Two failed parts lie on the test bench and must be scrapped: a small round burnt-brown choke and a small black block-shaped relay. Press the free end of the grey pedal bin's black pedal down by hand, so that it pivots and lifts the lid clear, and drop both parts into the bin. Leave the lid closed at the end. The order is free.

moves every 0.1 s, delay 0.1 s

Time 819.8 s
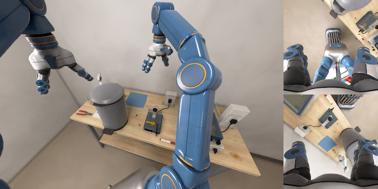C540 R520553376500600500412500453115t500428616i515570617m485570617e540534310 L431546325500600500588500547114t500572616i515429617m485429617e438528257

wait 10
Lt500494503i500503502m500503502
Lt500476508i499515506m500515506
Lt500451507i498532508m500532508
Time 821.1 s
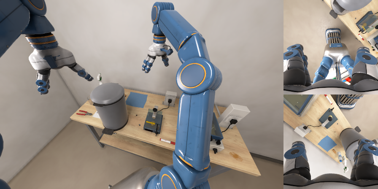C540 R520553376500600500412500453115t500428616i515570617m485570617e540534310 L431546325500600500588500547114t500571616i515429617m485429617e438528257

Lt500432494i497541506m500541506
Lt500436484
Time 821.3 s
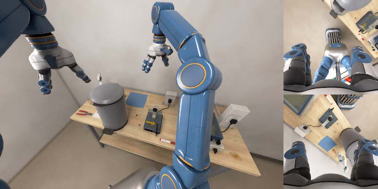C540 R520553376500600500412500453115t500428616i515570617m485570617e540534310 L431546325500600500588500547091t500554623i515440622m485440622e438528257

hold
Lt500482490
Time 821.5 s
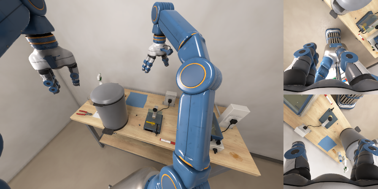C540 R520553376500600500412500453115t500428616i515570617m485570617e540534310 L431546325500600500588500547027t500512620i513462626m485462626e438528257

Lt500493495i500506499m500508498
Lt500501500i501507494m500511493
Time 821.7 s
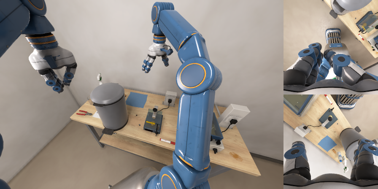C540 R520553376500600500412500453115t500428616i515570617m485570617e540534310 L431546325500600500588500547000t500494609i512471625m485471625e438528257

Lt500504503i502504484m500504484
Lt500507505i503498474m500499475
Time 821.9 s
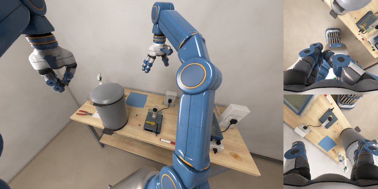C540 R520553376500600500412500453115t500428616i515570617m485570617e540534310 L431546325500600500588500547000t500493609i512475624m485476623e438528257

Lt500507505i502496477m500492477
Lt500503502i501493485
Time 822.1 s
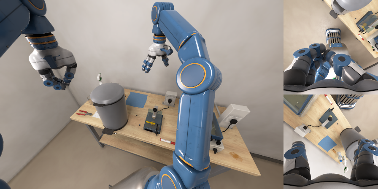C540 R520553376500600500412500453115t500428616i515570617m485570617e540534310 L431546325500600500588500547000t500496611i514480612m485481611e438528257

Lt500502501i500494493m500493493
Lt500501501i500497497m500497497
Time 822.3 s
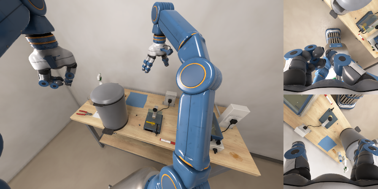C540 R520553376500600500412500453115t500428616i515570617m485570617e540534310 L431546325500600500588500547001t500500614i515476599m485476598e438528257

Li500498498m500498498
R499506499t500505500i500494500m500494500 L500506501
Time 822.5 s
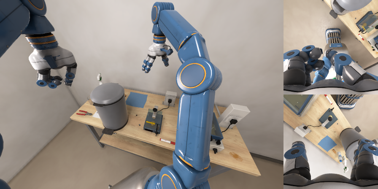C540 R520553376500600500412500453115t500428616i515570617m485570617e540534310 L431546325500600500588500547004t500500614i515473596m485473596e438528257

R496517499t500511500i500488500m500488500 L500517503
R493529498501502500500t500511500i500489500m500489500 L500530505503501501500m500499500
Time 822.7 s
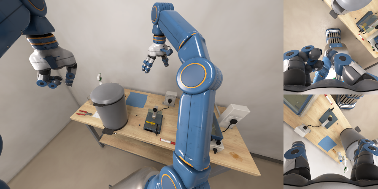C540 R520554376500600500412500453115t500429616i515569618m485569618e541534309 L431547325500600500588500547005t500501614i515473596m485473595e437528257

R490539497502505501500t500510499i500490499m500490499 L500541507506503502500
R490542496503509501500t500510499i500490499m500490499 L501547507509504503500
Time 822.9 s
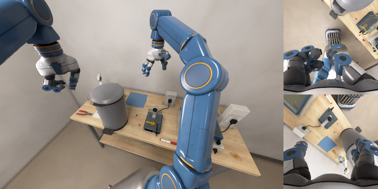C540 R518561375500600500411500454101t500437617i515561618m485561618e543533307 L431554326499600501589500546006t500501614i515473596m485473595e436527253

R490540497504514501500t500511500i500489500m500489500 L501549508510504503500
R490537497505517502500t500511499i500488498m500488498 L501550508511504503500
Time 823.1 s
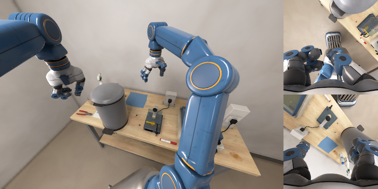C540 R516570375500600502408501460091t500442616i515556618m485556618e545531303 L431564328497600507590499544006t500501614i515473595m485472595e435525248

R491537498505517502500t500512497i500488496m500488496 L500550509511504504500
R492537498505517502500t500512495i500488494m500488494 L500549509510504504500
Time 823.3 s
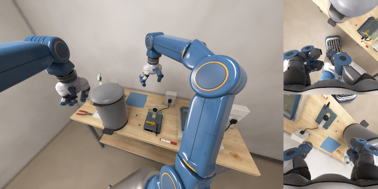C540 R514579374499600506404501472078t500448616i515549617m485549617e546530301 L431575330496599515591498541006t500501614i515473595m485472595e434524244

R491537497505517502500t500513492i500487493m500487493 L500549509510504503500
R491537497505517501500t500512494i500488495m500488495 L500550508511505503500
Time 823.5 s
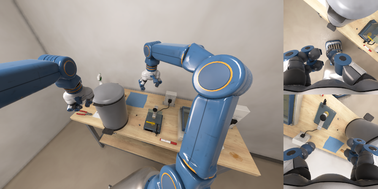C540 R512587374499600510401501485064t500455614i515542614m485542614e547529300 L432586332493597522593498538006t500501614i515473595m485472595e433524243

R491537498505517501500t500511496i500488497m500488497 L500550508511505504500
R491537498506517502500t500511498i500490499m500490499 L500550508511504504500
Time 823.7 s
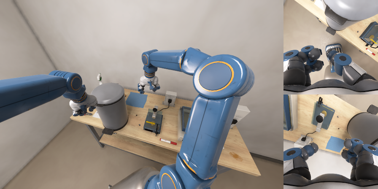C540 R510596373500599513400500499049t500463610i515535610m485535610e547529299 L431597334492595530594497534006t500501614i515473595m485472595e432524243

R491538498506517502500t500503499i500498499m500498499 L500550509511504504500
R491538497505517502500t500506497i500495498m500495498 L501550509510504504500
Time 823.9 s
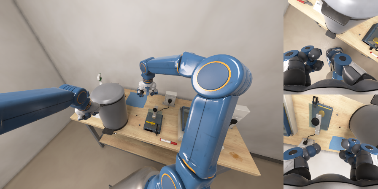C540 R508604373501598518401499512038t500469608i515529610m485529610e546529300 L432608336490592538595497531006t500501614i515473596m485472595e433525246

R492538497505518501500t500502500i500499500m500499500 L501551508510504503500
R491537498505518501500t500504499i500496499m500496499 L501552507510505503500
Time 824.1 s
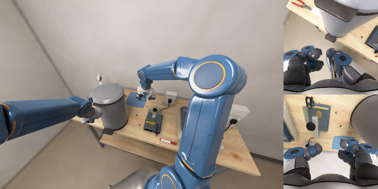C540 R505615372503598522404496528033t500472607i515527609m485527609e543530303 L432622338489588546596498527006t500501614i515473595m485472595e438527254

R492537498505517502500t500501501i500499501m500499501 L502551507510505503500
R493538498505517502500t500502500i500498500m500498500 L502549507511505503500e572532553
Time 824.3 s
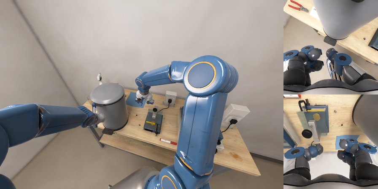C540 R504621372505597524407495538031t500473607i515526609m485526609e542531305 L432631339489585551597498524006t500501614i515473595m485472595e443528259

R493538498505518501500t500505498i500496499m500496499 L500548508511504504500
R491538497505518501500t500501500i500499500m500499500 L497548508510503504500
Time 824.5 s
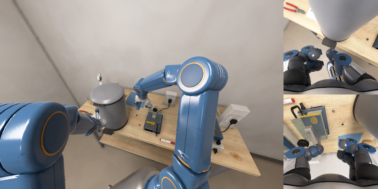C540 R502630372507596527413492549029t500474607i515525609m485525609e538533308 L432643341490581558598498520006t500501614i515473595m485472595e458535270

R490538497506517501500t500499501i500500501m500500501 L497549506507502503500e531554541
R492537498506517502500 L498546505e520549532
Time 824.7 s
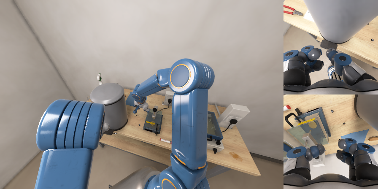C540 R500639371510595530421490560025t500476606i515523609m485523609e532535312 L432653342489576564598499518006t500501614i515473595m485472595e467546281

R493537498505518502500 L501540504e511540524
R494538497505518501500i500501500m500501500 L501530502e505530517
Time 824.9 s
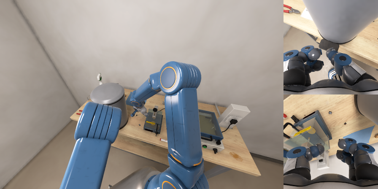C540 R499647371513594532429486569027t500475607i515524609m485524609e527538315 L432664343489575566598500517006t500501614i515473596m485472595e472556288

R493538498505517501500e466522514 L500522500e503522511
R493537498505517502500e467525513 L500514500
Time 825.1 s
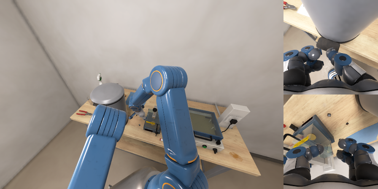C540 R497656370517593533439483578028t500474608i515524610m485524610e518543318 L432671344488574566598500517006t500501614i515473596m485472595e473563292

R495537498506518502500e465527511
R496535498505516502500e467526508
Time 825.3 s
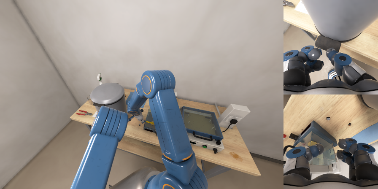C540 R495666370521591535453478586028t500474608i515525609m485525609e507551323 L432674344489574566598500517006t500501614i515473596m485472595e474567293

R496530499504514501500e474524506
R498522499503511501500
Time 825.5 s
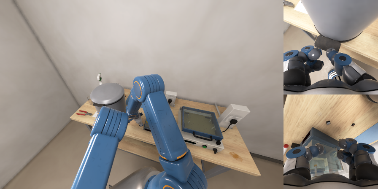C540 R494672370523591535461476589028t500474608i515525609m485525609e503554324 L432674344488574566598500517006t500501614i515473596m485472595e474567293

R499516499503507501500
R500509500502504500500
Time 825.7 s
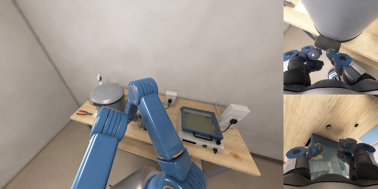C540 R494677370526590535469473591028t500474608i515525609m485525609e500558325 L432674344489574566598500517006t500501614i515473596m485472595e474567293

R500503500
hold
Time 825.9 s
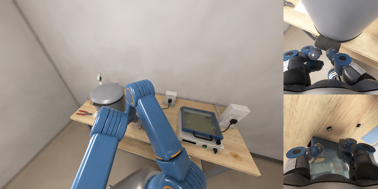C540 R494680370527589536472472592028t500474608i515525609m485525609e497560325 L432674344488574566598500517006t500501614i515473596m485472595e474567293

hold
R501507502501499500500 L490508512500499500500
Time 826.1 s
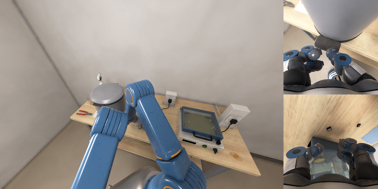C540 R494680370527589536473472592028t500474608i515525609m485525609e497561325 L432674344488574566598500517006t500501614i515473595m485472595e474567293

R502514506501498499500 L481517523500498500500
R502516508502498498500 L484521519500498500500e489523512
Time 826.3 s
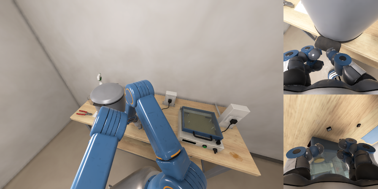C540 R494681371527589536472471592029t500474608i515525609m485525609e496562326 L430675347488574566598500518006t500501614i515473595m485472595e471568295

R502516507502498498500 L493520509
R502516503502497498500 L499516501
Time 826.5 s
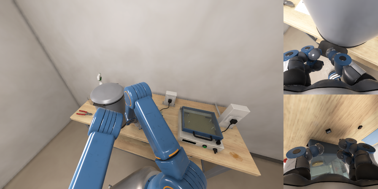C540 R495685372528588538470471591029t500474608i515525609m485525609e495565326 L427680351487574565598500519006t500501614i515473595m485472595e469573297

R502516502502497498500 L501513498
R501514502 L500512499500499500500
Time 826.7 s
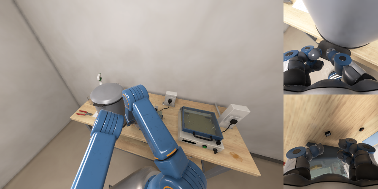C540 R495689373529587539468470590029t500474608i515525609m485525609e491569327 L426684352487574566598500520006t500501614i515473595m485472595e468577298

R500512502501499499500 L499512500
R500510502 L499515499
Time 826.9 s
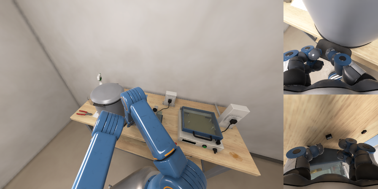C540 R495692374529587541466469589029t500474608i515525609m485525609e490573328 L426686352487574566598500520004t500500614i515473595m485472595e468579299

R499507501 L498518498e504515503
R499503501 L497518498
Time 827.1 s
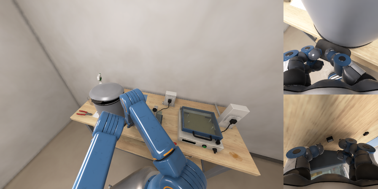C540 R495695374529586541466469589029t500474608i515525609m485525609e488575328 L426687353487573567598499520003t500498612i515473595m485472595e468580300

R499501501 L496518498
L496516498t500504503
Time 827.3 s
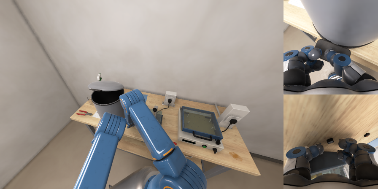C540 R495695374529586541466469589029t500474608i515525609m485525609e488576328 L426689353487573567598499520003t500498612i515473595m485472595e469583300

L497514498
Lt500505503
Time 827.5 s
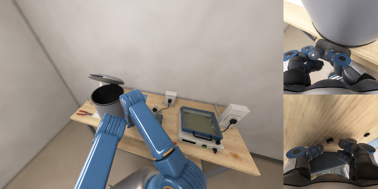C540 R495695374529586541466469589029t500474608i515525609m485525609e488576328 L426691353487573567598499520003t500498613i515473595m485472595e469584301

Lt500505503
R500500500 Lt500505503
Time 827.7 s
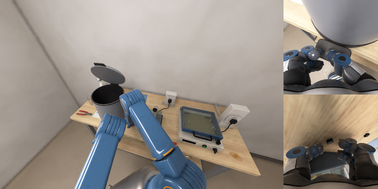C540 R495695374529586541466469589029t500474608i515525609m485525609e488575328 L426692352487574566598500520004t500499613i515473595m485472595e469585301

Lt500505503
hold
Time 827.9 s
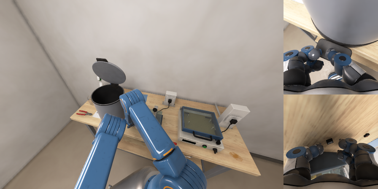C540 R495695374529586541466469589029t500474608i515525609m485525609e488575328 L426693352487574566598500520005t500500614i515473595m485472595e469585301

Rt500503500i500497500m500497500
R500503501500503500500t500505500i500495500m500495500
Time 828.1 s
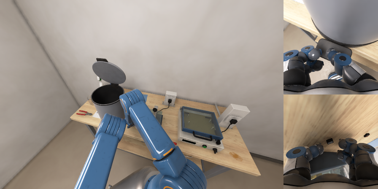C540 R495695374529586541466469589028t500474608i515525609m485525609e488575328 L426693352486574566598500520005t500501614i515473595m485472595e469585301

R499506501500505500500i500495500m500495500
R500506501t500505500i500495500m500495500
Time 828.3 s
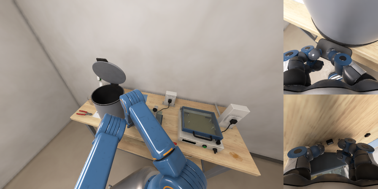C540 R495696375531586541469469590023t500477608i515522610m485522610e488576328 L426693352486574566598500520006t500501614i515473595m485472595e469585301

R499504500500501500500t500504501i500495500m500495500
R499503501t500504501i500495500m500495500
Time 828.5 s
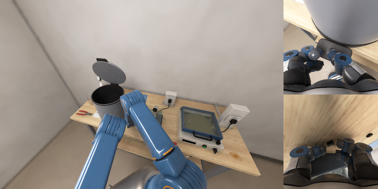C540 R495697375531586540470469590017t500480607i515520610m485520610e489577329 L426693352486574566598500520006t500501614i515473595m485472595e469586301

R499503501t500504501i500495500m500495500
Rt500504501i500494500m500494500
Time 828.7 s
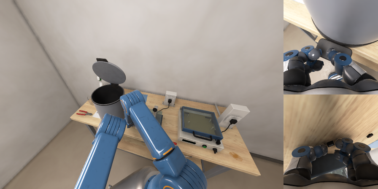C540 R495697375532586540470469590012t500483607i515517610m485517610e488578329 L426693352486574566598500520006t500501614i515473595m485472595e469586301

Rt500503502i500493502m500493502
Rt500503501i500493502m500493502 Lt500505503
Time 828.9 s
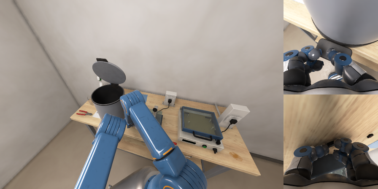C540 R495697375532586540470469590006t500486607i515515610m485515610e488578329 L426693352486574566598500520006t500501614i515473595m485472595e469586301

Rt500498500i500500499m500493500
Rt500501499i500498499m500497499
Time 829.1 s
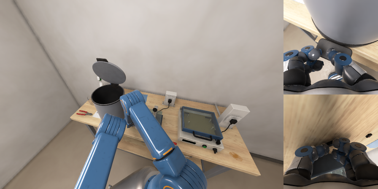C540 R495697375531586540470469590004t500486609i515513612m485511612e489578329 L426693352486574566598500520006t500501614i515473595m485472595e469586301

Rt500503498i500497498m500499498
hold
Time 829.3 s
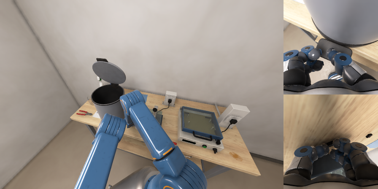C540 R495697375531586540470469590003t500486608i515513611m485509611e488578329 L426693352486574566598500520006t500501614i515473595m485472595e469586301

hold
R501502500t500502499 Lt500504502
R501501500
R501500500
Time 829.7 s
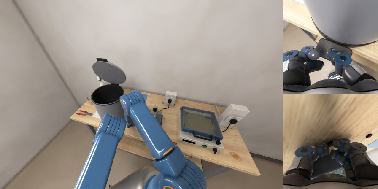C540 R495697375531586540470469590003t500486608i515514611m485509610e488578329 L426693352486574566598500520006t500501614i515473595m485472595e469586301

Lt500503502
R500498500 Lt500504502
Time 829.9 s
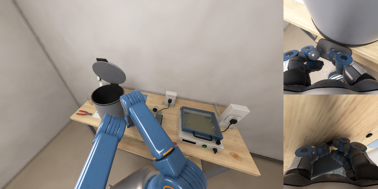C540 R495697374531586540470469590002t500486608i515513611m485509610e488577329 L426693352486574566598500520006t500501614i515473595m485472595e469585301

R500496500
R499493500 Lt500503502
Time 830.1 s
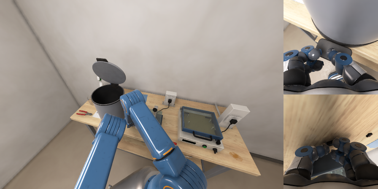C540 R495696374531586540470469590002t500486608i515513611m485509610e489577329 L426693352487574566598500520006t500501614i515473595m485472595e469585301

R498490498 Lt500504503
R496486495 Lt500504502
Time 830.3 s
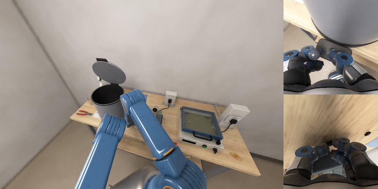C540 R494694374531586540470469590002t500486608i515513612m485509610e489575328 L426693352486574566598500520006t500501614i515473595m485472595e469585301

R494484493 Lt500503502
R494486493
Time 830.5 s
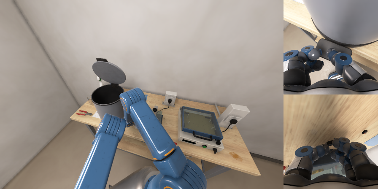C540 R494691373531586540470469590002t500486608i515513612m485509610e489573327 L426693352486574566598500520006t500501614i515473595m485472595e469585301

R495489493 Lt500505503
R497494496 Lt500504502
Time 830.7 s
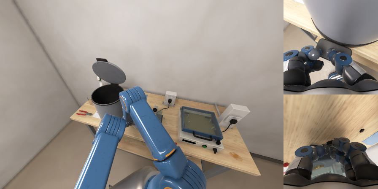C540 R492688371531586540470469590002t500486608i515513612m485509610e489569325 L426693352486574566598500520006t500501614i515473595m485472595e469585301

hold
hold
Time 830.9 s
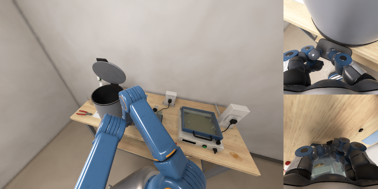C540 R492687371531586540470469590002t500486608i515513612m485509610e489568325 L426693352486574566598500520006t500501614i515473595m485472595e469585301

R500500500e504499502 Lt500503502
Re516500510 Lt500504503
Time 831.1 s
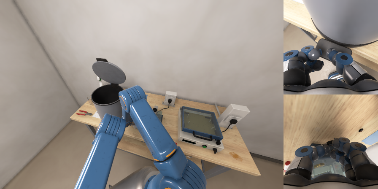C540 R492687371531586540470469590002t500486608i515513612m485509610e489568325 L426693352487574566598500520006t500501614i515473595m485472595e469585301

Re528502517
Re532505519 Lt500503502
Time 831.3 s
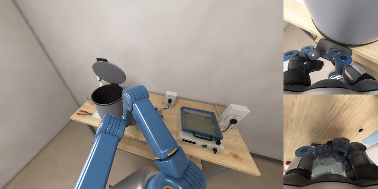C540 R492687370532586540470469590002t500486608i515513611m485509610e492568327 L426693352487574566598500520006t500501614i515473595m485472595e469585301

Re534508519
Re535510518 Lt500504502
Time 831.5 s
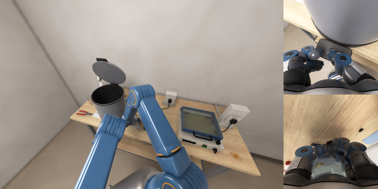C540 R492687370532586540470469590002t500486608i515513611m485509610e499569331 L426693352486574566598500520006t500501614i515473595m485472595e469585301

Re534514517
Re534516515
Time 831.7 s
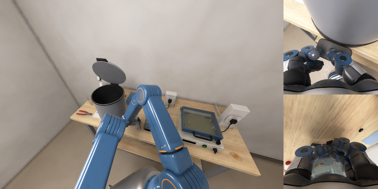C540 R492687371532586540470469590002t500486608i515513611m485509610e507571335 L426693352487574566598500520006t500501614i515473595m485472595e469585301

Re533520514 Lt500503502
Re532521512
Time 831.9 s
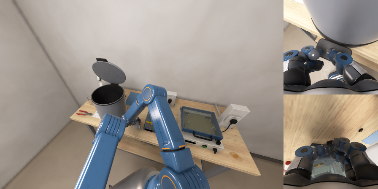C540 R492687371532586540470469590002t500486608i515513611m485509610e514575338 L426692352487574566598500520006t500501614i515473595m485472595e469585301

Re531523510
Re532528509
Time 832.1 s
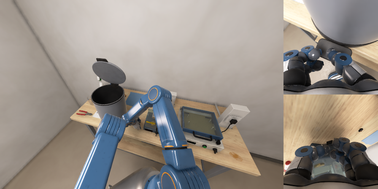C540 R492687371532586540470469590002t500486608i515513611m485509610e522579341 L426693352486574566598500520006t500501614i515473595m485472595e469585301

Re530530507 Lt500504502
Re527532505
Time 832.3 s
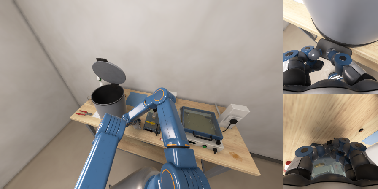C540 R492687371532586540470469590002t500486608i515513611m485509610e529585343 L426693352486574566598500520006t500501614i515473595m485472595e469586301

R499501500e528533502
Re526537501 Lt500504502
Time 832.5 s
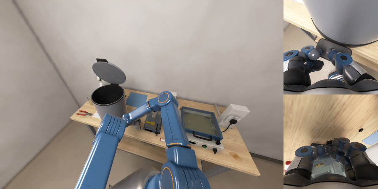C540 R492687371531586540470469590002t500486608i515513611m485509610e535593344 L426693352486574566598500520006t500501614i515473595m485472595e469586301

Re523540498 Lt500505503
R500497501501500501500e520534496 Lt500506503
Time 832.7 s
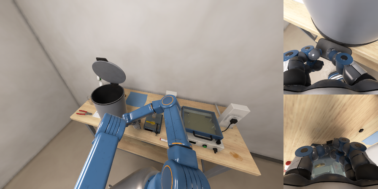C540 R492687371531586540470469590002t500486608i515513611m485509610e541600344 L426692352486574566598500520006t500501614i515473595m485472595e469585301

R499492500501502504500e518518496
R498481500501504507500i499497497
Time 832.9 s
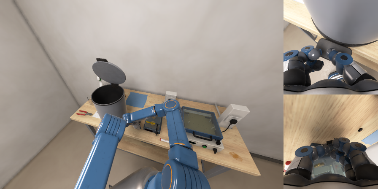C540 R492686371530587540471468590002t500486608i515513611m485509610e545608343 L426693352486574566598500520006t500501614i515473595m485472595e469585301

R496470500501506511500 Lt500503502
R495463500502507515500 Lt500507503
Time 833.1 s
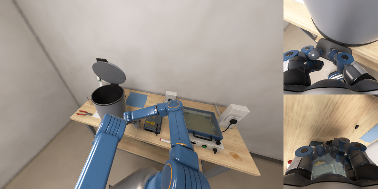C540 R491681371526588540477466591002t500486608i515513611m485509610e548608343 L426693352486574566598500520007t500502614i515473595m485472595e469586301

R495460500502508516500e524484495 Lt500502501
R494460501502508516500e522488493 Lt500504502
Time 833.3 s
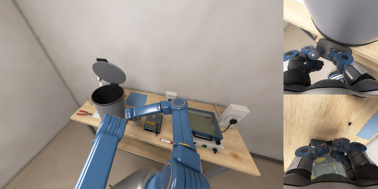C540 R490672371517590540487462591002t500486608i515513611m485509610e553603342 L426693352486574566598500520007t500502614i515473595m485472595e469586301

R494460501502508516500e519487493 Lt500503502
R493459500502508516500e518488493 Lt500499500
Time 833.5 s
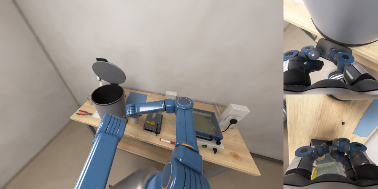C540 R489663371509591541497459591002t500486608i515513611m485509610e558600340 L426692352487574566598500520007t500502614i515473595m485472595e469585301

R493459499502508516500 Lt500498499
R493461498502508516500 Lt500497499
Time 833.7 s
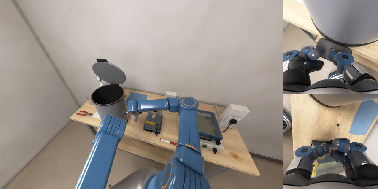C540 R487655370500591542508458590002t500486608i515513611m485509610e563599339 L426694352487574566598500520006t500501614i515473595m485472595e469587301

R492461498502508516500 Lt500497499
R490460498501508516500e510494494 Lt500497498
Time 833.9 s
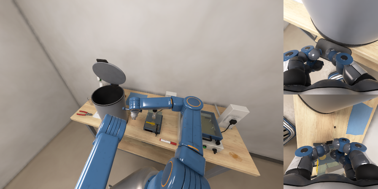C540 R486646370492590544519458589002t500486608i515513611m485509610e566596337 L426694352487574566598500520004t500499613i515473595m485472595e469587301

R490460498502508515500e509497495 Lt500497498
R489460498502508515500 Lt500499499
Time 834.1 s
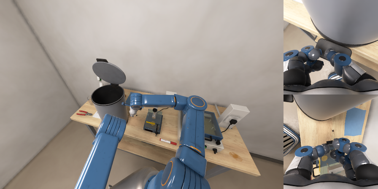C540 R484636369484588546529460587002t500486608i515513611m485509610e569593335 L426693352487574566598500520002t500497612i515473595m485472595e469586301

R488460497502508516500
R488461496502508516500 L499501499
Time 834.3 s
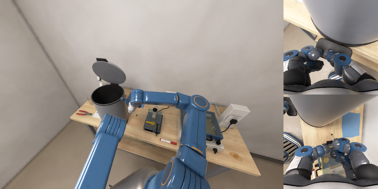C540 R481627369476584548539463584002t500486608i515513611m485509610e570592334 L426693352487574566598500520001t500496611i515473595m485472595e469586301

R486462496502508516500e500498500
R484463497502508516500
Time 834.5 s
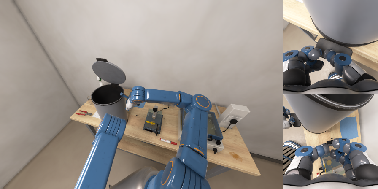C540 R479618368469580551549467581002t500486608i515513611m485509610e571590334 L426693352487574566598500520001t500496611i515473595m485472595e469586301

R481464497502508516500 Lt500501501
R479465497502508516500
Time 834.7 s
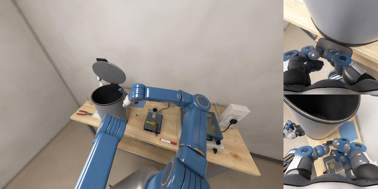C540 R475611367463575555557472577002t500486608i515513611m485509610e570590334 L426693352487574566598500520001t500496611i515473595m485472595e469586301

R475467498503508516500e484497507
R472471500503508516500 Lt500502501
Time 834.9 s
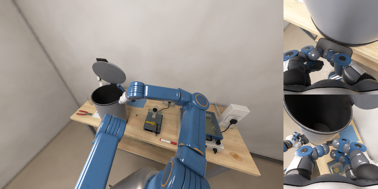C540 R470603367458569558565478573002t500486608i515513611m485509610e568588335 L426693352486574566598500520001t500496611i515473595m485472595e469586301

R468477504502508516500
R465483509502508516500 Lt500503501
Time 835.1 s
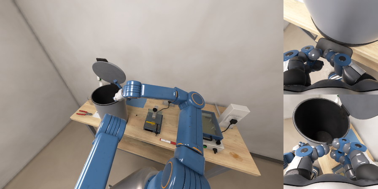C540 R461596367453561563573488567002t500486608i515513611m485509610e560587338 L426693352486574566598500520001t500496611i515473595m485472595e469586301

R464492515502507515500 Lt500503502
R465498520502506513500e470514510
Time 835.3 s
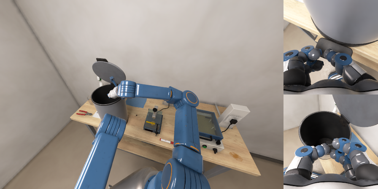C540 R456594370450556566577493564002t500486608i515513611m485509610e557588339 L426693352486574566598500520002t500497611i515473595m485472595e469586301

R470502523502504508500
R476505524 Lt500501501
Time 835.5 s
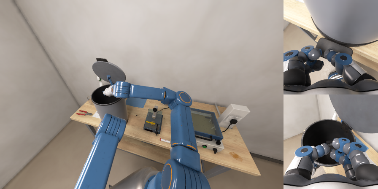C540 R447594376448551569580500560002t500486608i515513611m485509610e548591342 L426693352486574566598500520002t500497611i515473595m485472595e469586301

R483504520 L500501500
R489503514 Lt500501500
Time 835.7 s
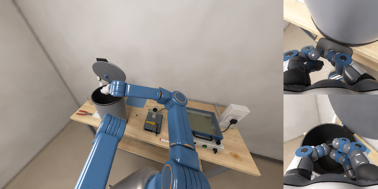C540 R443595380448550569580500560002t500486608i515513611m485509610e544592343 L426693352486574566598500520002t500497611i515473595m485472595e469586301

R495502507 Lt500501500
hold
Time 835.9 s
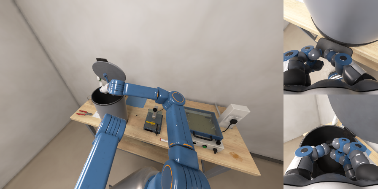C540 R441595382448550569580500560002t500486608i515513611m485509610e543592343 L426693352486574566598500520002t500497611i515473595m485472595e469586301

R500500500
Lt500501501
Ri500498499
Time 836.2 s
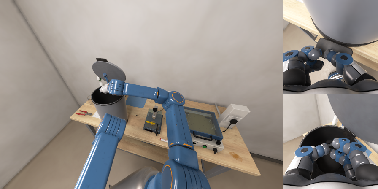C540 R441595382448550569580500560002t500486608i515513611m485509610e543592343 L426693352486574566598500520002t500497611i515473595m485472595e469586301

Rt500501500i500499500 Lt500500501
Rt500499500i500501499m500501499 Lt500499500
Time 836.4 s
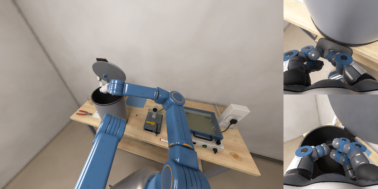C540 R441595382448550569580500560002t500486608i515513611m485509610e543592343 L426693352486574566598500520002t500497611i515473595m485472595e469586301

Rt500498500i500502499m500503498 Lt500498499
Rt500497500i500503499m500504499
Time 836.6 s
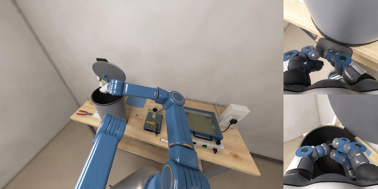C540 R441595382448550569580500560003t500486608i515513610m485509609e543592343 L426693352486574566598500520001t500496611i515473595m485472595e469586301

Rt500494500i500506500m500508500
Rt500490500i500510500m500512501
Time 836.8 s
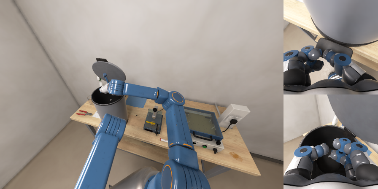C540 R441595382448550569580500560006t500484608i515514610m485511608e543592343 L426693352486574565598500520000t500495610i515473595m485472595e469586301

Rt500488500i500512500m500514501 Lt500501500
Lt500501501
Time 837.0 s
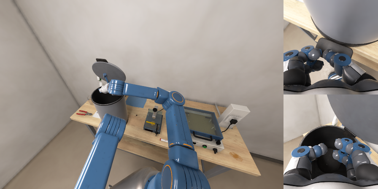C540 R441595382448550569580500560016t500479608i515519610m485517609e543592343 L426693352486574565598500520000t500495610i515473595m485472595e469586301

Lt500502501
hold
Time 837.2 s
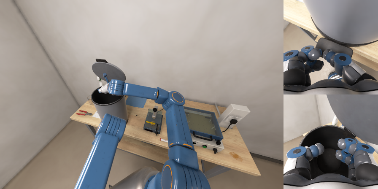C540 R441595382448550569580500560030t500473608i515525610m485525609e543592343 L426693352486574565598500520000t500495610i515473595m485472595e469586301

hold
hold
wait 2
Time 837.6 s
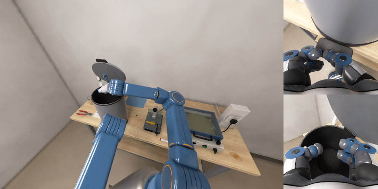C540 R441595382448550569580500560032t500471608i515527610m485526609e543592343 L426693352486574565598500520000t500495610i515473595m485472595e469586301

R500499499
R502498498 Lt500501501
R508497491
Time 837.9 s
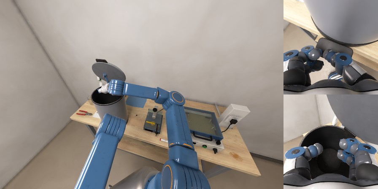C540 R441595382448550569580500560032t500471608i515527610m485526610e543592343 L426693352486574565598500520000t500495610i515473595m485472595e469586301

R517497483 Lt500500501
R529499477499501498500e525498495
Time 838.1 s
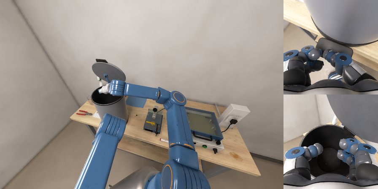C540 R444594379448550569580500560032t500471608i515527610m485526610e544592343 L426693352486574565598500520000t500495610i515473595m485472595e469586301

R539502477498501496500e531500493
R544508484497502494500 Lt500500499
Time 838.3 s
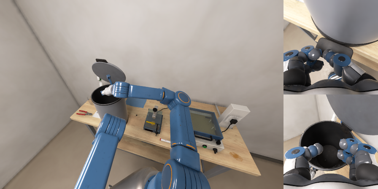C540 R453594373450552569581499559032t500471608i515527610m485526609e553591341 L426693352486574565598500520000t500494610i515473595m485472595e469586301

R545515493496503492500 Lt500503501
R543523501495504491500 Lt500503502
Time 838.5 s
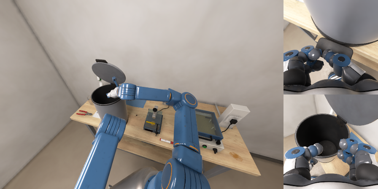C540 R460597371453555569581496558032t500471608i515527610m485526609e557591340 L426693352486574565598500520000t500494609i515473595m485472595e469586301

R540528508495504491500 Lt500505503
R536532512495503491500
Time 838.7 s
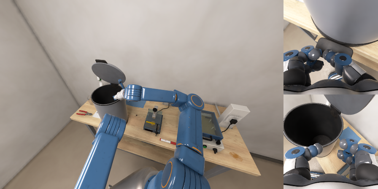C540 R470602372459561568583493556032t500471608i515527610m485526609e564591337 L426693352486574565598500520000t500495610i515473595m485472595e469586301

R532536515495503492500e521514491
R527539516496503492500e513516494
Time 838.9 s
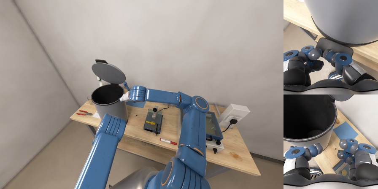C540 R477610375465566567583490554032t500471608i515527610m485526609e570593335 L426693352486574565598500521001t500496610i515473595m485472595e469586301

R523541517496503491500e509514496
R519543516496504491500e505511498
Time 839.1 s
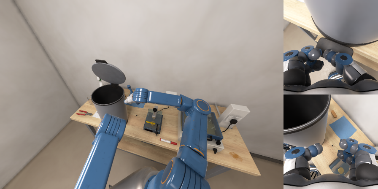C540 R483619379470570565584486553032t500471608i515527610m485526610e573597333 L426693352486574565598500521001t500496610i515473595m485472595e469586301

R516545516496504491500e500513501
R512545515496503492500e496515502 Lt500502502
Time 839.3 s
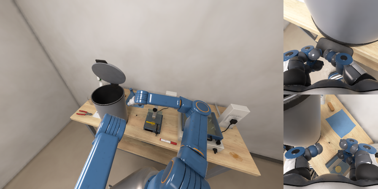C540 R488631383479574563584481550032t500471608i515527610m485526610e574601333 L426693352486574565598500521001t500496610i515473595m485472595e469586301

R509546514496503492500e492516504
R506548512496504491500e488517506 Lt500501501
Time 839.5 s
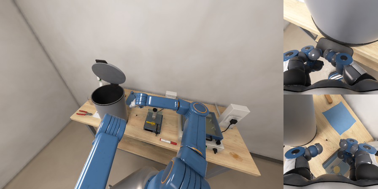C540 R489639386483577562584479550032t500471608i515527610m485526610e574603333 L426693352486574565598500521001t500496610i515473595m485472595e469586301

R504548511496504491500e485516507 Lt500500501
R501548510496503492500e482518507
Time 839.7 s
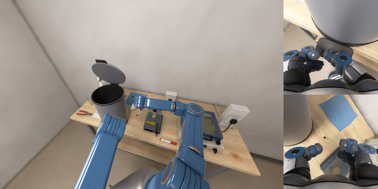C540 R491649388490580560584474548032t500471608i515527610m485526609e571607334 L426693352486574565598500521001t500495610i515473595m485472595e469586301

R499547508496503492500e479521507 Lt500501500
R497541506496503493500 Lt500501500
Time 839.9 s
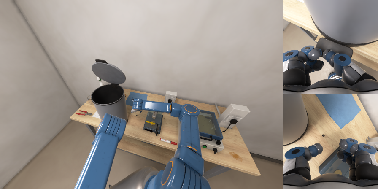C540 R491663391498582557583470546032t500471608i515527610m485526609e565613337 L426693352486574565598500520000t500494610i515473595m485472595e469586301

R497534504497502494500 Lt500501500
R497525502498501496500 Lt500502501
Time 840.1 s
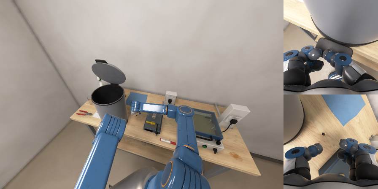C540 R490670392503584554583467546032t500471608i515527610m485526610e561616338 L426693352486574565598500520000t500495609i515473595m485472595e469586301

R498516501499501497500
R499508501 Lt500501501
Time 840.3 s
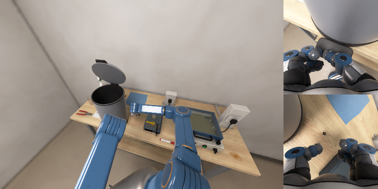C540 R490674392505584554582466546032t500471608i515527610m485526609e560617338 L426693352486574565598500520000t500495609i515473595m485472595e469586301

hold
hold
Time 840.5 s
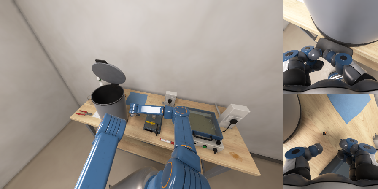C540 R489675393506584554582465545032t500471608i515527610m485526609e558618338 L426693352486574565598500520000t500495609i515473595m485472595e469586301

hold
Lt500500501
Lt500500501
Re498482504 Lt500501500
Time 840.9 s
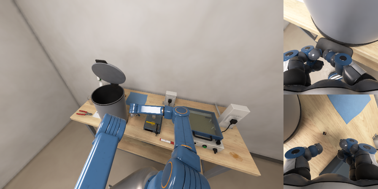C540 R489675393506584554582465545032t500471608i515527610m485526609e558618338 L426693352486574565598500520000t500495609i515473595m485472595e469586301

Re495464507 Lt500499499
Re491458507 Lt500500499
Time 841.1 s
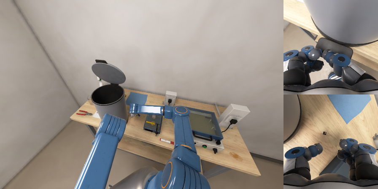C540 R489675393506584554582465545032t500471608i515527610m485526610e557610340 L426693352486574565598500520000t500494609i515473595m485472595e469586301

Re488460505 Lt500502502e500499500
R500499499e485462504 Lt500503502
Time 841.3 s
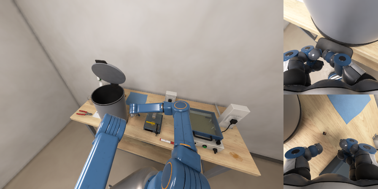C540 R489675393506584554582465545032t500471608i515527610m485526610e555602341 L426694352486574565598500520000t500493608i515473595m485472595e469586301

Re483463502
Re482464500
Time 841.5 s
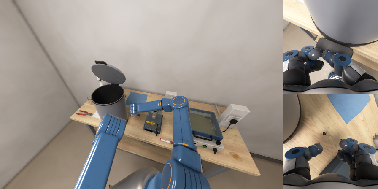C540 R489676392506584554582465545032t500471608i515527610m485526610e551594342 L426694352486574565598500521000t500494609i515473595m485472595e469586301

R500500500499500500500e479467499 Lt500504503
R500499500e478470498
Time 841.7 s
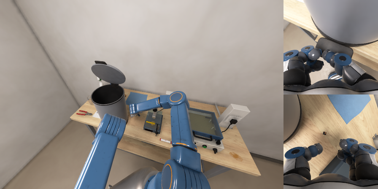C540 R489675392506584554582465545032t500471608i515527610m485526610e549589342 L426693352486574565598500520000t500494609i515473595m485472595e469586301

Re486481498
hold
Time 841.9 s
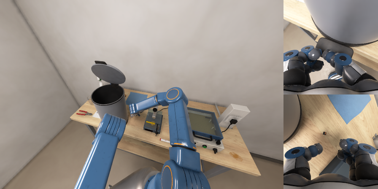C540 R489675393506584553582465546032t500471608i515527610m485526610e544583341 L426693352486574565598500521000t500494609i515473595m485472595e469586301

hold
R498512508498500500500t500502500i501498500m500499500
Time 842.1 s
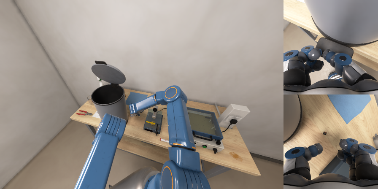C540 R489675393506584553582465546032t500471608i515527610m485526610e543581341 L426693352486574565598500521000t500494609i515473595m485472595e469586301

R496525516496500500500t500502499i501499499 L501502500
R494531518496499500500t500505498i500496499m500497499 L500503501
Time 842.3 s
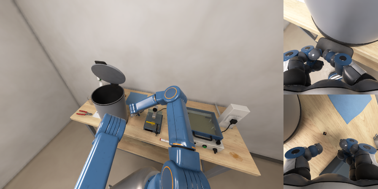C540 R489679395506586551582467546031t500472608i515526610m485526609e540586343 L426693352486574565598500521000t500495609i515473595m485472595e469586301

R494529517496499499500t500501499i500499499m500499499 L500504501
R495525514497499499500t500504499i500497499m500497499 Lt500504503
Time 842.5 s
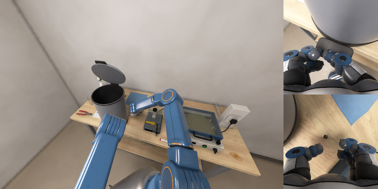C540 R488684398506587549582468547029t500473608i515526609m485525609e539589343 L426693352486574566598500520000t500494609i515473595m485472595e469586301

R496522510498499500500t500500501i500499501m500499501
R497517506t500501500i500499500m500499500 L500503500
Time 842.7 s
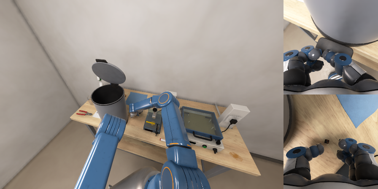C540 R487690401506588547581468549027t500475607i515524609m485524609e536595344 L426694352486574565598500520000t500494609i515473595m485472595e469586301

R498512504t500499501i500500501m500500501
R499506502500500500500
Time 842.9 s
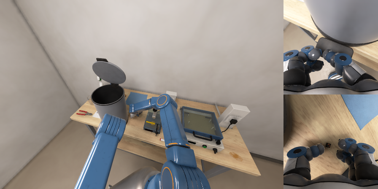C540 R486694403506589546581469549026t500475607i515524609m485524609e534599345 L426694352486574566598500521000t500494609i515473595m485472595e469586301

hold
hold
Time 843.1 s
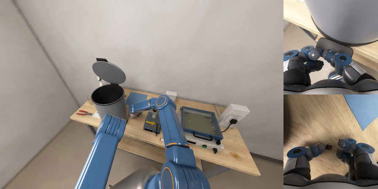C540 R486695403506589546581469550026t500475608i515524609m485524610e534600345 L426694352486574566598500521000t500494609i515473595m485472595e469586301

R500502501500499500500t500503500i500497500m500497500
R500505502t500505500i500495500m500494500
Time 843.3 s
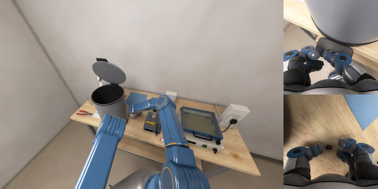C540 R486696403506589546581469550026t500475608i515524610m485524610e534600345 L426694352486574566598500521000t500494609i515473595m485472595e469586301

R500506501500499500500t500505500i500495500
R500504500t500505500i500494499m500494499
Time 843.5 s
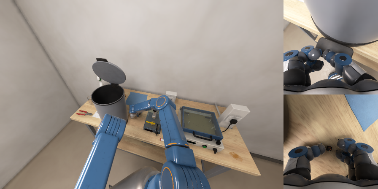C540 R486696404505589546581469550020t500478607i515521610m485521610e533601345 L426694352486574566598500521000t500495609i515473595m485472595e469586301

R501504500t500504501i500494500m500494500
Rt500504501i500495500m500494500
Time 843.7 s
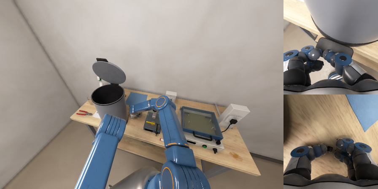C540 R486697404505589546580469551014t500481607i515519610m485518610e533601345 L426694352486574566598500521000t500495609i515473595m485472595e469586301

Rt500504501i500495500m500494501
Rt500504501i500493502m500493502
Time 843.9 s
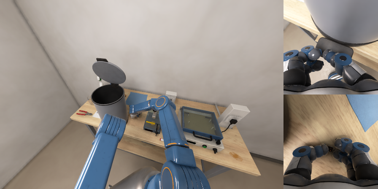C540 R486697404505589546580469551007t500485607i515515610m485514610e533601345 L426694352486574566598500521000t500495609i515473595m485472595e469586301

Rt500504501i500493502m500493501 Lt500503502
Rt500504500i500493500m500494500
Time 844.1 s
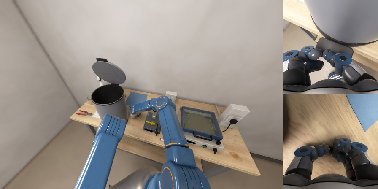C540 R486697404505588546580469551004t500486608i515513611m485512611e533601345 L426694352486574566598500521000t500495609i515473595m485472595e469586301

Rt500501499i500497499m500499499
Rt500502498i500499498m500498498
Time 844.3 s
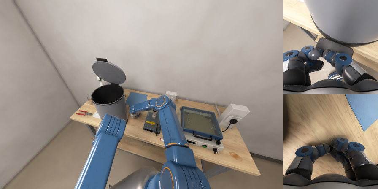C540 R486697404505588546580469551001t500487609i515509612m485511612e533601345 L426694352486574566598500520000t500495609i515473595m485472595e469586301

hold
Lt500502502
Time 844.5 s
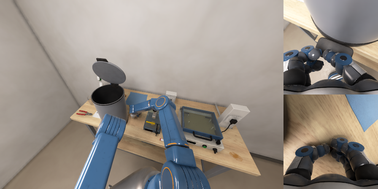C540 R486697404505588546580469551001t500487608i515509610m485511611e533601345 L426694352486574566598500520000t500494609i515473595m485472595e469586301

hold
R500502500
R500501500
R500500500 Lt500502501
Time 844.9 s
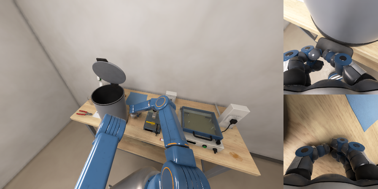C540 R486697404505589546580469551001t500487608i515509610m484511611e533601345 L426694352486574566598500520000t500494609i515473595m485472595e469586301

R500498499
R500496499
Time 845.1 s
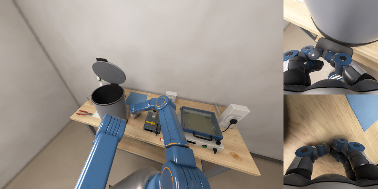C540 R486697403505589546580469551001t500487608i515509610m484511611e533601344 L426694352486574566598500520000t500494609i515473595m485472595e469586301

R500492499
R501489498 Lt500501502
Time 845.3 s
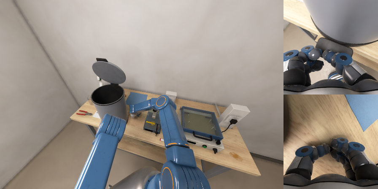C540 R486696403505589546580469551001t500487608i515509610m484511611e534600344 L426694352486574566598500520000t500494608i515473595m485472595e469586301

R502486495
R504485493 Lt500500501
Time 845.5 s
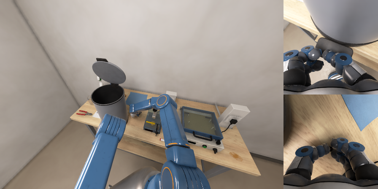C540 R486693403505589546580469551001t500487608i515509610m484511611e534598344 L426694352486574566598500520000t500494609i515473595m485472595e469586301

R504485493 Lt500501501
R503489493
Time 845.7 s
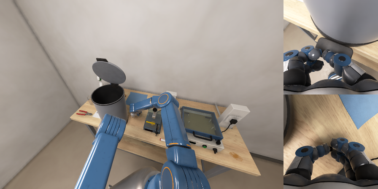C540 R487690401505588546580469551001t500487608i515509610m484511611e536595344 L426694352486574566598500520000t500493609i515473595m485472595e469586301

R502494495
Lt500502501
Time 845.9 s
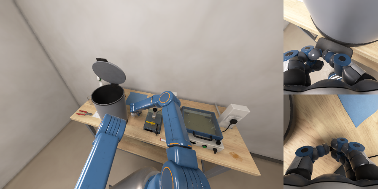C540 R488687400505588546580469551001t500487608i515509610m484511611e537592344 L426694352486574566598500520000t500493608i515473595m485472595e469586301

Lt500503502
hold
R500498500e503502500 Lt500504503
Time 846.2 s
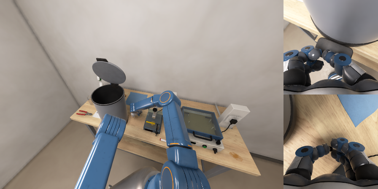C540 R488687399505589546580469551001t500487608i515509610m484511611e538591344 L426694352486574566598500520000t500494608i515473595m485472595e469586301

R502489498
R504479495
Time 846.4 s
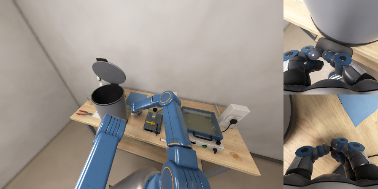C540 R488686399505589546580469551001t500487608i515509610m484511611e539590343 L426694352486574566598500520000t500494609i515473595m485472595e469586301

R506465492 L500502500
R508455489
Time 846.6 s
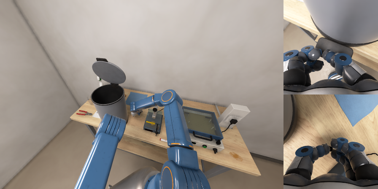C540 R489682398505589546580469551001t500487608i515509610m484511611e540588343 L426694352486574566598500520000t500494609i515473595m485472595e469586301

R508450488502499503500
R507450487503498506500e524461482
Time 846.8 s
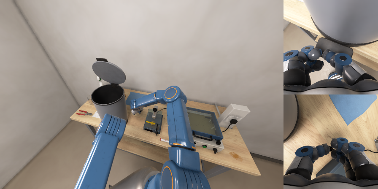C540 R490672396505588546580469551001t500487608i515509610m484511611e543579341 L426694352486574566598500521000t500494609i515473595m485472595e469586301

R504450487504498508500e525463479 Lt500503502
R502451487505498508500
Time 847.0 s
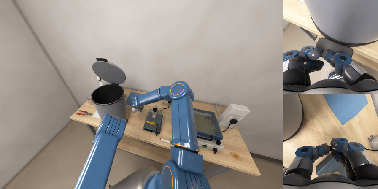C540 R492661393500587549581471551001t500487608i515509610m484511611e548571337 L426694352486574566598500521000t500494609i515473595m485472595e469586301

R500450487505498509500
R498450487505497509500m502497499
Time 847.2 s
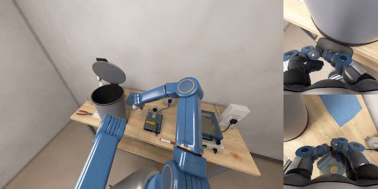C540 R492648389493584553582475551001t500487608i515509610m484511611e555558328 L426694352486574566598500520000t500494608i515473595m485472595e469586301

R495451486505497509500 Lt500502502
R491452486505497509500
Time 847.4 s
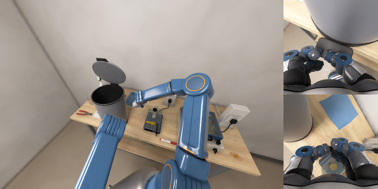C540 R492639387487582556582478552001t500487608i515509610m484511611e557554325 L426694352486574566598500520000t500494609i515473595m485472595e469586301

R487453486505497509500 Lt500501502
R483454486505498509500e503475473
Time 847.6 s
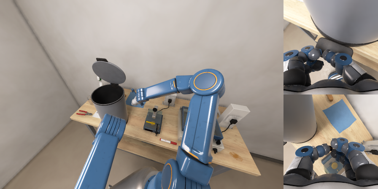C540 R490626383479578559583482553001t500487608i515509610m485511612e558543315 L426694352486574566598500520000t500494608i515473595m485472595e469586301

R478456486505498509500
R474459487505497509500 Lt500502501
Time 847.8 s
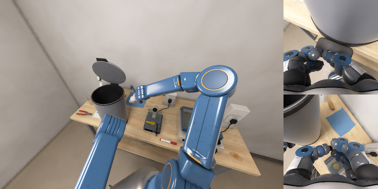C540 R487619381474575561583485554001t500487608i515509610m485511612e559541312 L426694352486574566598500520000t500493609i515473595m485472595e469586301

R468463489505497509500 Lt500501501
R463467491505497509500 Lt500502501
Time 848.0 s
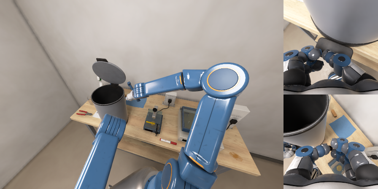C540 R481610378468570563583488555001t500487608i515509610m485511612e558537307 L426694352486574566598500520000t500493609i515473595m485472595e469586301

R457473494505497509500 Lt500503502
R454479497505497509500
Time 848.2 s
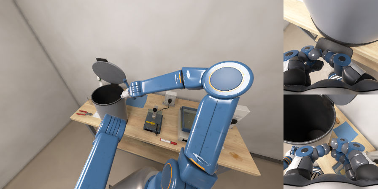C540 R471601375460564566582493557001t500487608i515509610m486511612e555536308 L426694352486574566598500520000t500493608i515473595m485472595e469586301

R452486501505498509500e488522532 Lt500504503
R452491506506498509500m499497498e489536544 Lt500504503
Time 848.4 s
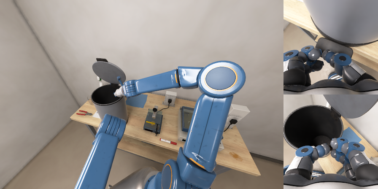C540 R463597375456560567581495558000t500487608i515509610m486511612e553537310 L426694352486574566598500520000t500494608i515473595m485472595e469586301

R459496511505498507500e486536540 Lt500504503
R467499514503499505500e483528528
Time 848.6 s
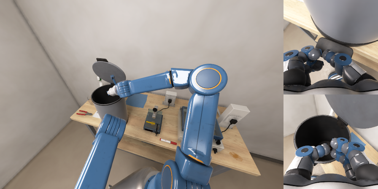C540 R452595376451554568581498559000t500487608i515509610m486511612e551545320 L426694352486574566598500520000t500494609i515473595m485472595e469586301

R477501513e486523520
R485501511e491520516
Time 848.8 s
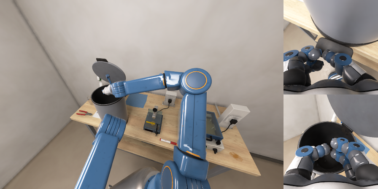C540 R445595379449551569580500559000t500487608i515509610m485511612e547551326 L426694352486574566598500521000t500494609i515473595m485472595e469586301

R493501507e496512510
hold
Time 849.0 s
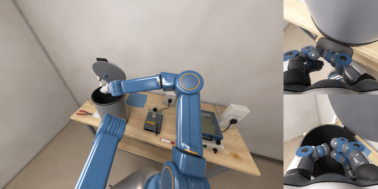C540 R442595382449551569580500559000t500487608i515509610m485511612e545555330 L426694352486574566598500521000t500494609i515473595m485472595e469586301

hold
hold
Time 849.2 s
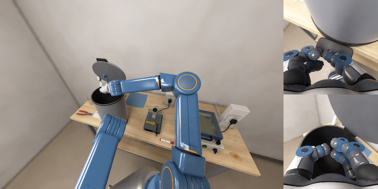C540 R441596382449550569580500560000t500487608i515509610m484511612e544557330 L426694352486574565598500521000t500494609i515473595m485472595e469586301

Rt500501499
Rt500501500m500499499
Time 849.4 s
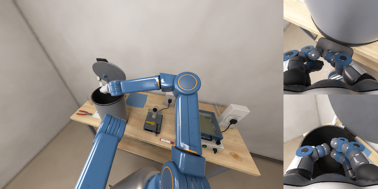C540 R441596382448550569580500560000t500487608i515509610m484511612e544557331 L426694352486574566598500521000t500494609i515473595m485472595e469586301

R500499500t500499500i500501499m500501499
R500499500t500498500i500502499m500503498
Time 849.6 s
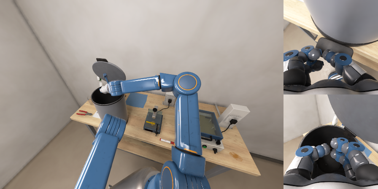C540 R441596382448550569580500560000t500487608i515509610m484511612e544557330 L426694352486574566598500521000t500494609i515473595m485472595e469586301

Rt500497500i500504499m500504498
Rt500495500i500506500m500506499 Lt500503502
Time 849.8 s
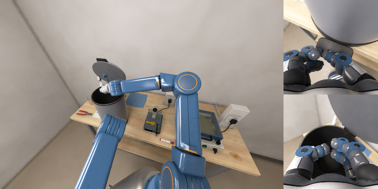C540 R441595382448550569580500560002t500486608i515510609m484512610e544557330 L426694352486574566598500521000t500494609i515473595m485472595e469586301

Rt500490500i500512501m500511500
Rt500486500i500515501m500514500
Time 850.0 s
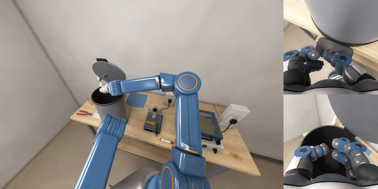C540 R441595382448550569580500560011t500482608i515514609m484516610e544557330 L426694352486574566598500521000t500494609i515473595m485472595e469586301

Rt500484500i500520501m500518500
Rt500485501m500515501 Lt500502502
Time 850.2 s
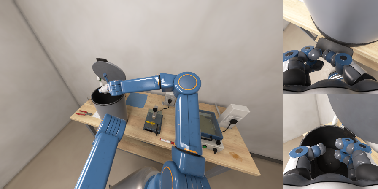C540 R441595382448550569580500560023t500476608i515521609m484522610e544557330 L426694352486574566598500521000t500494609i515473595m485472595e469586301

Rt500490500i500512500m500511500
Rt500494500i500507500 Lt500501502
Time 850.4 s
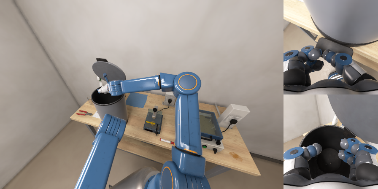C540 R441595382448550569580500560041t500467609i515530610m484531610e544557330 L426694352486574566598500521000t500494609i515473595m485472595e469586301

hold
hold
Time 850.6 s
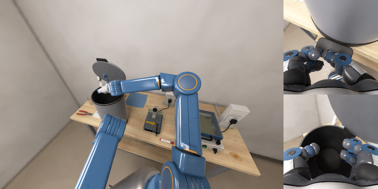C540 R441595382448550569580500560048t500464608i515534610m484534610e544557330 L426694352486574566598500520000t500494609i515473595m485472595e469586301

Lt500502501
Lt500501501
Lt500502501
Lt500504502
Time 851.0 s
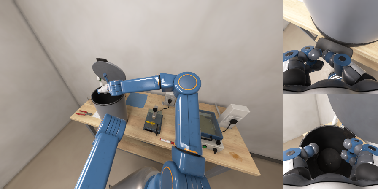C540 R441595382448550569580500560050t500463608i515535610m484535610e544557330 L426694352486574566598500520000t500493608i515473595m485472595e469586301

R501499499 Lt500503502
R508499494e511502499 Lt500505503
R518498488500499500500e522505498
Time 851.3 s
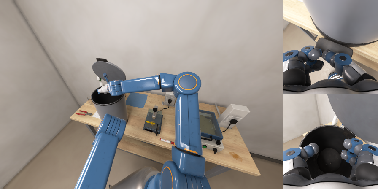C540 R442595382448550569580500560050t500463608i515536610m484535610e546557330 L426694352486574566598500520000t500494608i515473595m485472595e469586301

R530498484500498500500e535507495 Lt500504503
R540497481499496499500e544500485 Lt500503503
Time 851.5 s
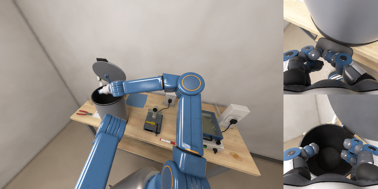C540 R447595378448550569580500560050t500463608i515536610m484535610e553558329 L426694352486574566598500521000t500495609i515473595m485472595e469586301

R545497481498494498500e547491474 L500499500
R545498483498493498500 L500496500t500502502
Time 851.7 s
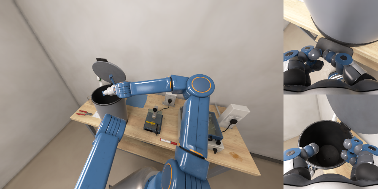C540 R456594374446551567578500563050t500463608i515536610m484535610e564556323 L426694352486574565598500521000t500494609i515473595m485472595e469586301

R546500486498493498500 L500494500
R546502488497493497500 L500492500
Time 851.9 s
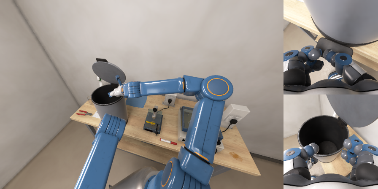C540 R464594371444553564575500566050t500463608i515536610m484535610e569555319 L426693352486574565598500521001t500496610i515473595m485472595e468586301

R541502491498494498500 L501491500t500499500
R534502494498495499500 L500492500
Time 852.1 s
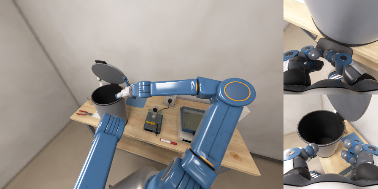C540 R476594368441556559571500571050t500463608i515536610m484535610e581553307 L426691352486574565598500521001t500496610i515473595m485472595e468583300

R526502497498496499500e519501479 L500493500e503495498
R518501498499497499500 L500492500
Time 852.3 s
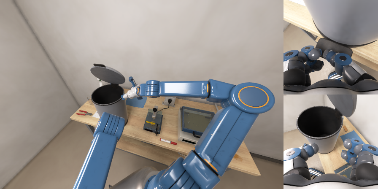C540 R481595367440556557569500572050t500463608i515536610m484535610e584554305 L426690352486574565598500521001t500495610i515473595m485472595e468582300

R509500499500498499500 L500491500
L500492500
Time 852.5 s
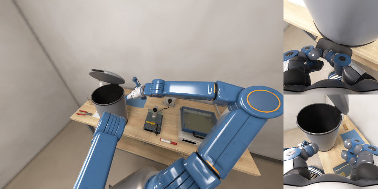C540 R486595367439557555567500574050t500463608i515536610m484535610e587554301 L426688352486574565598500520000t500495610i515473595m485472595e469581299

R500500500 L500492500t500504503
L500490499t500505504
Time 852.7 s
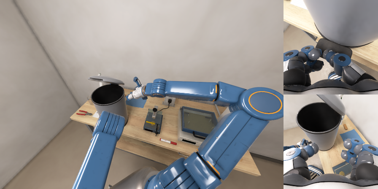C540 R486595367439557555567500575050t500463608i515536610m484535610e587554301 L426686352486574565598500520000t500495610i515473595m485472595e469579299

L501485495t500505504
L502480490e505482493
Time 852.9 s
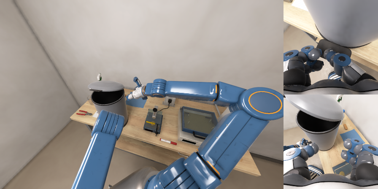C540 R486595367439557555567500574050t500463608i515536610m484535610e588554301 L426684351486574565598500520003t500498613i515473595m485472595e469575298

L505475479e510477489
L507474469e511473486
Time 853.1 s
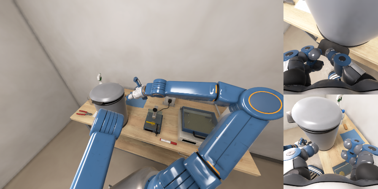C540 R486595367439557555567500574050t500463608i515536610m484535610e588554301 L426680349486574565598500520005t500500614i515473595m485472595e469573297

L507477467e509476486
L506482471e508480488
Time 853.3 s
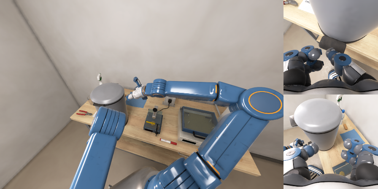C540 R486595367439557555567500574050t500463608i515536610m484535610e587554301 L428674343486574565598500520005t500500614i515473595m485472595e472567294

L504488479
L503493485
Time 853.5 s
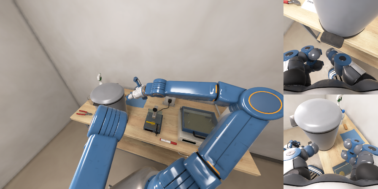C540 R486595367439557555567500574050t500463608i515536610m484535610e587554301 L429670336486574566598500520006t500501614i515473595m485472595e474562291

L502496492
hold
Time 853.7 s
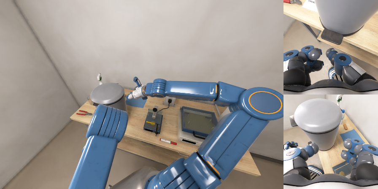C540 R486595367439557555567500574050t500463608i515536610m484535610e587554301 L430668333486574566598500520006t500501614i515473595m485472595e474560290

hold
hold
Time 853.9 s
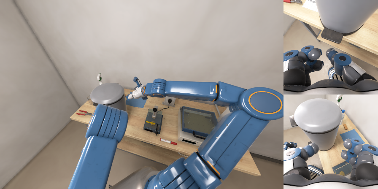C540 R486595367439557555567500574050t500463608i515536610m484535610e587554301 L430668332486574565598500520006t500501614i515473595m485472595e474560289

hold
hold
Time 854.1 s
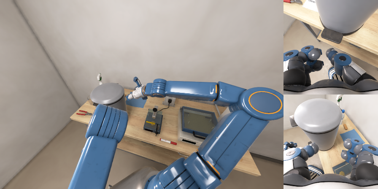C540 R486595367439557555567500574050t500463608i515536610m484535610e587554301 L430668332486574565598500520006t500501614i515473595m485472595e474560289

hold
hold
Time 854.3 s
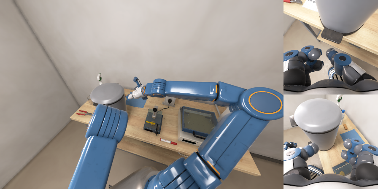C540 R486595367439557555567500574050t500463608i515536610m484535610e587554301 L430668332486574565598500520006t500501614i515473595m485472595e474560289

hold
hold
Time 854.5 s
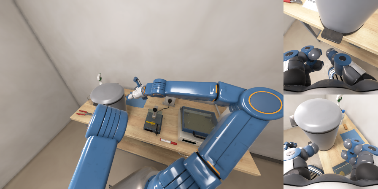C540 R486595367439557555567500574050t500463608i515536610m484535610e587554301 L430668332486574565598500520006t500501614i515473595m485472595e474560289

done
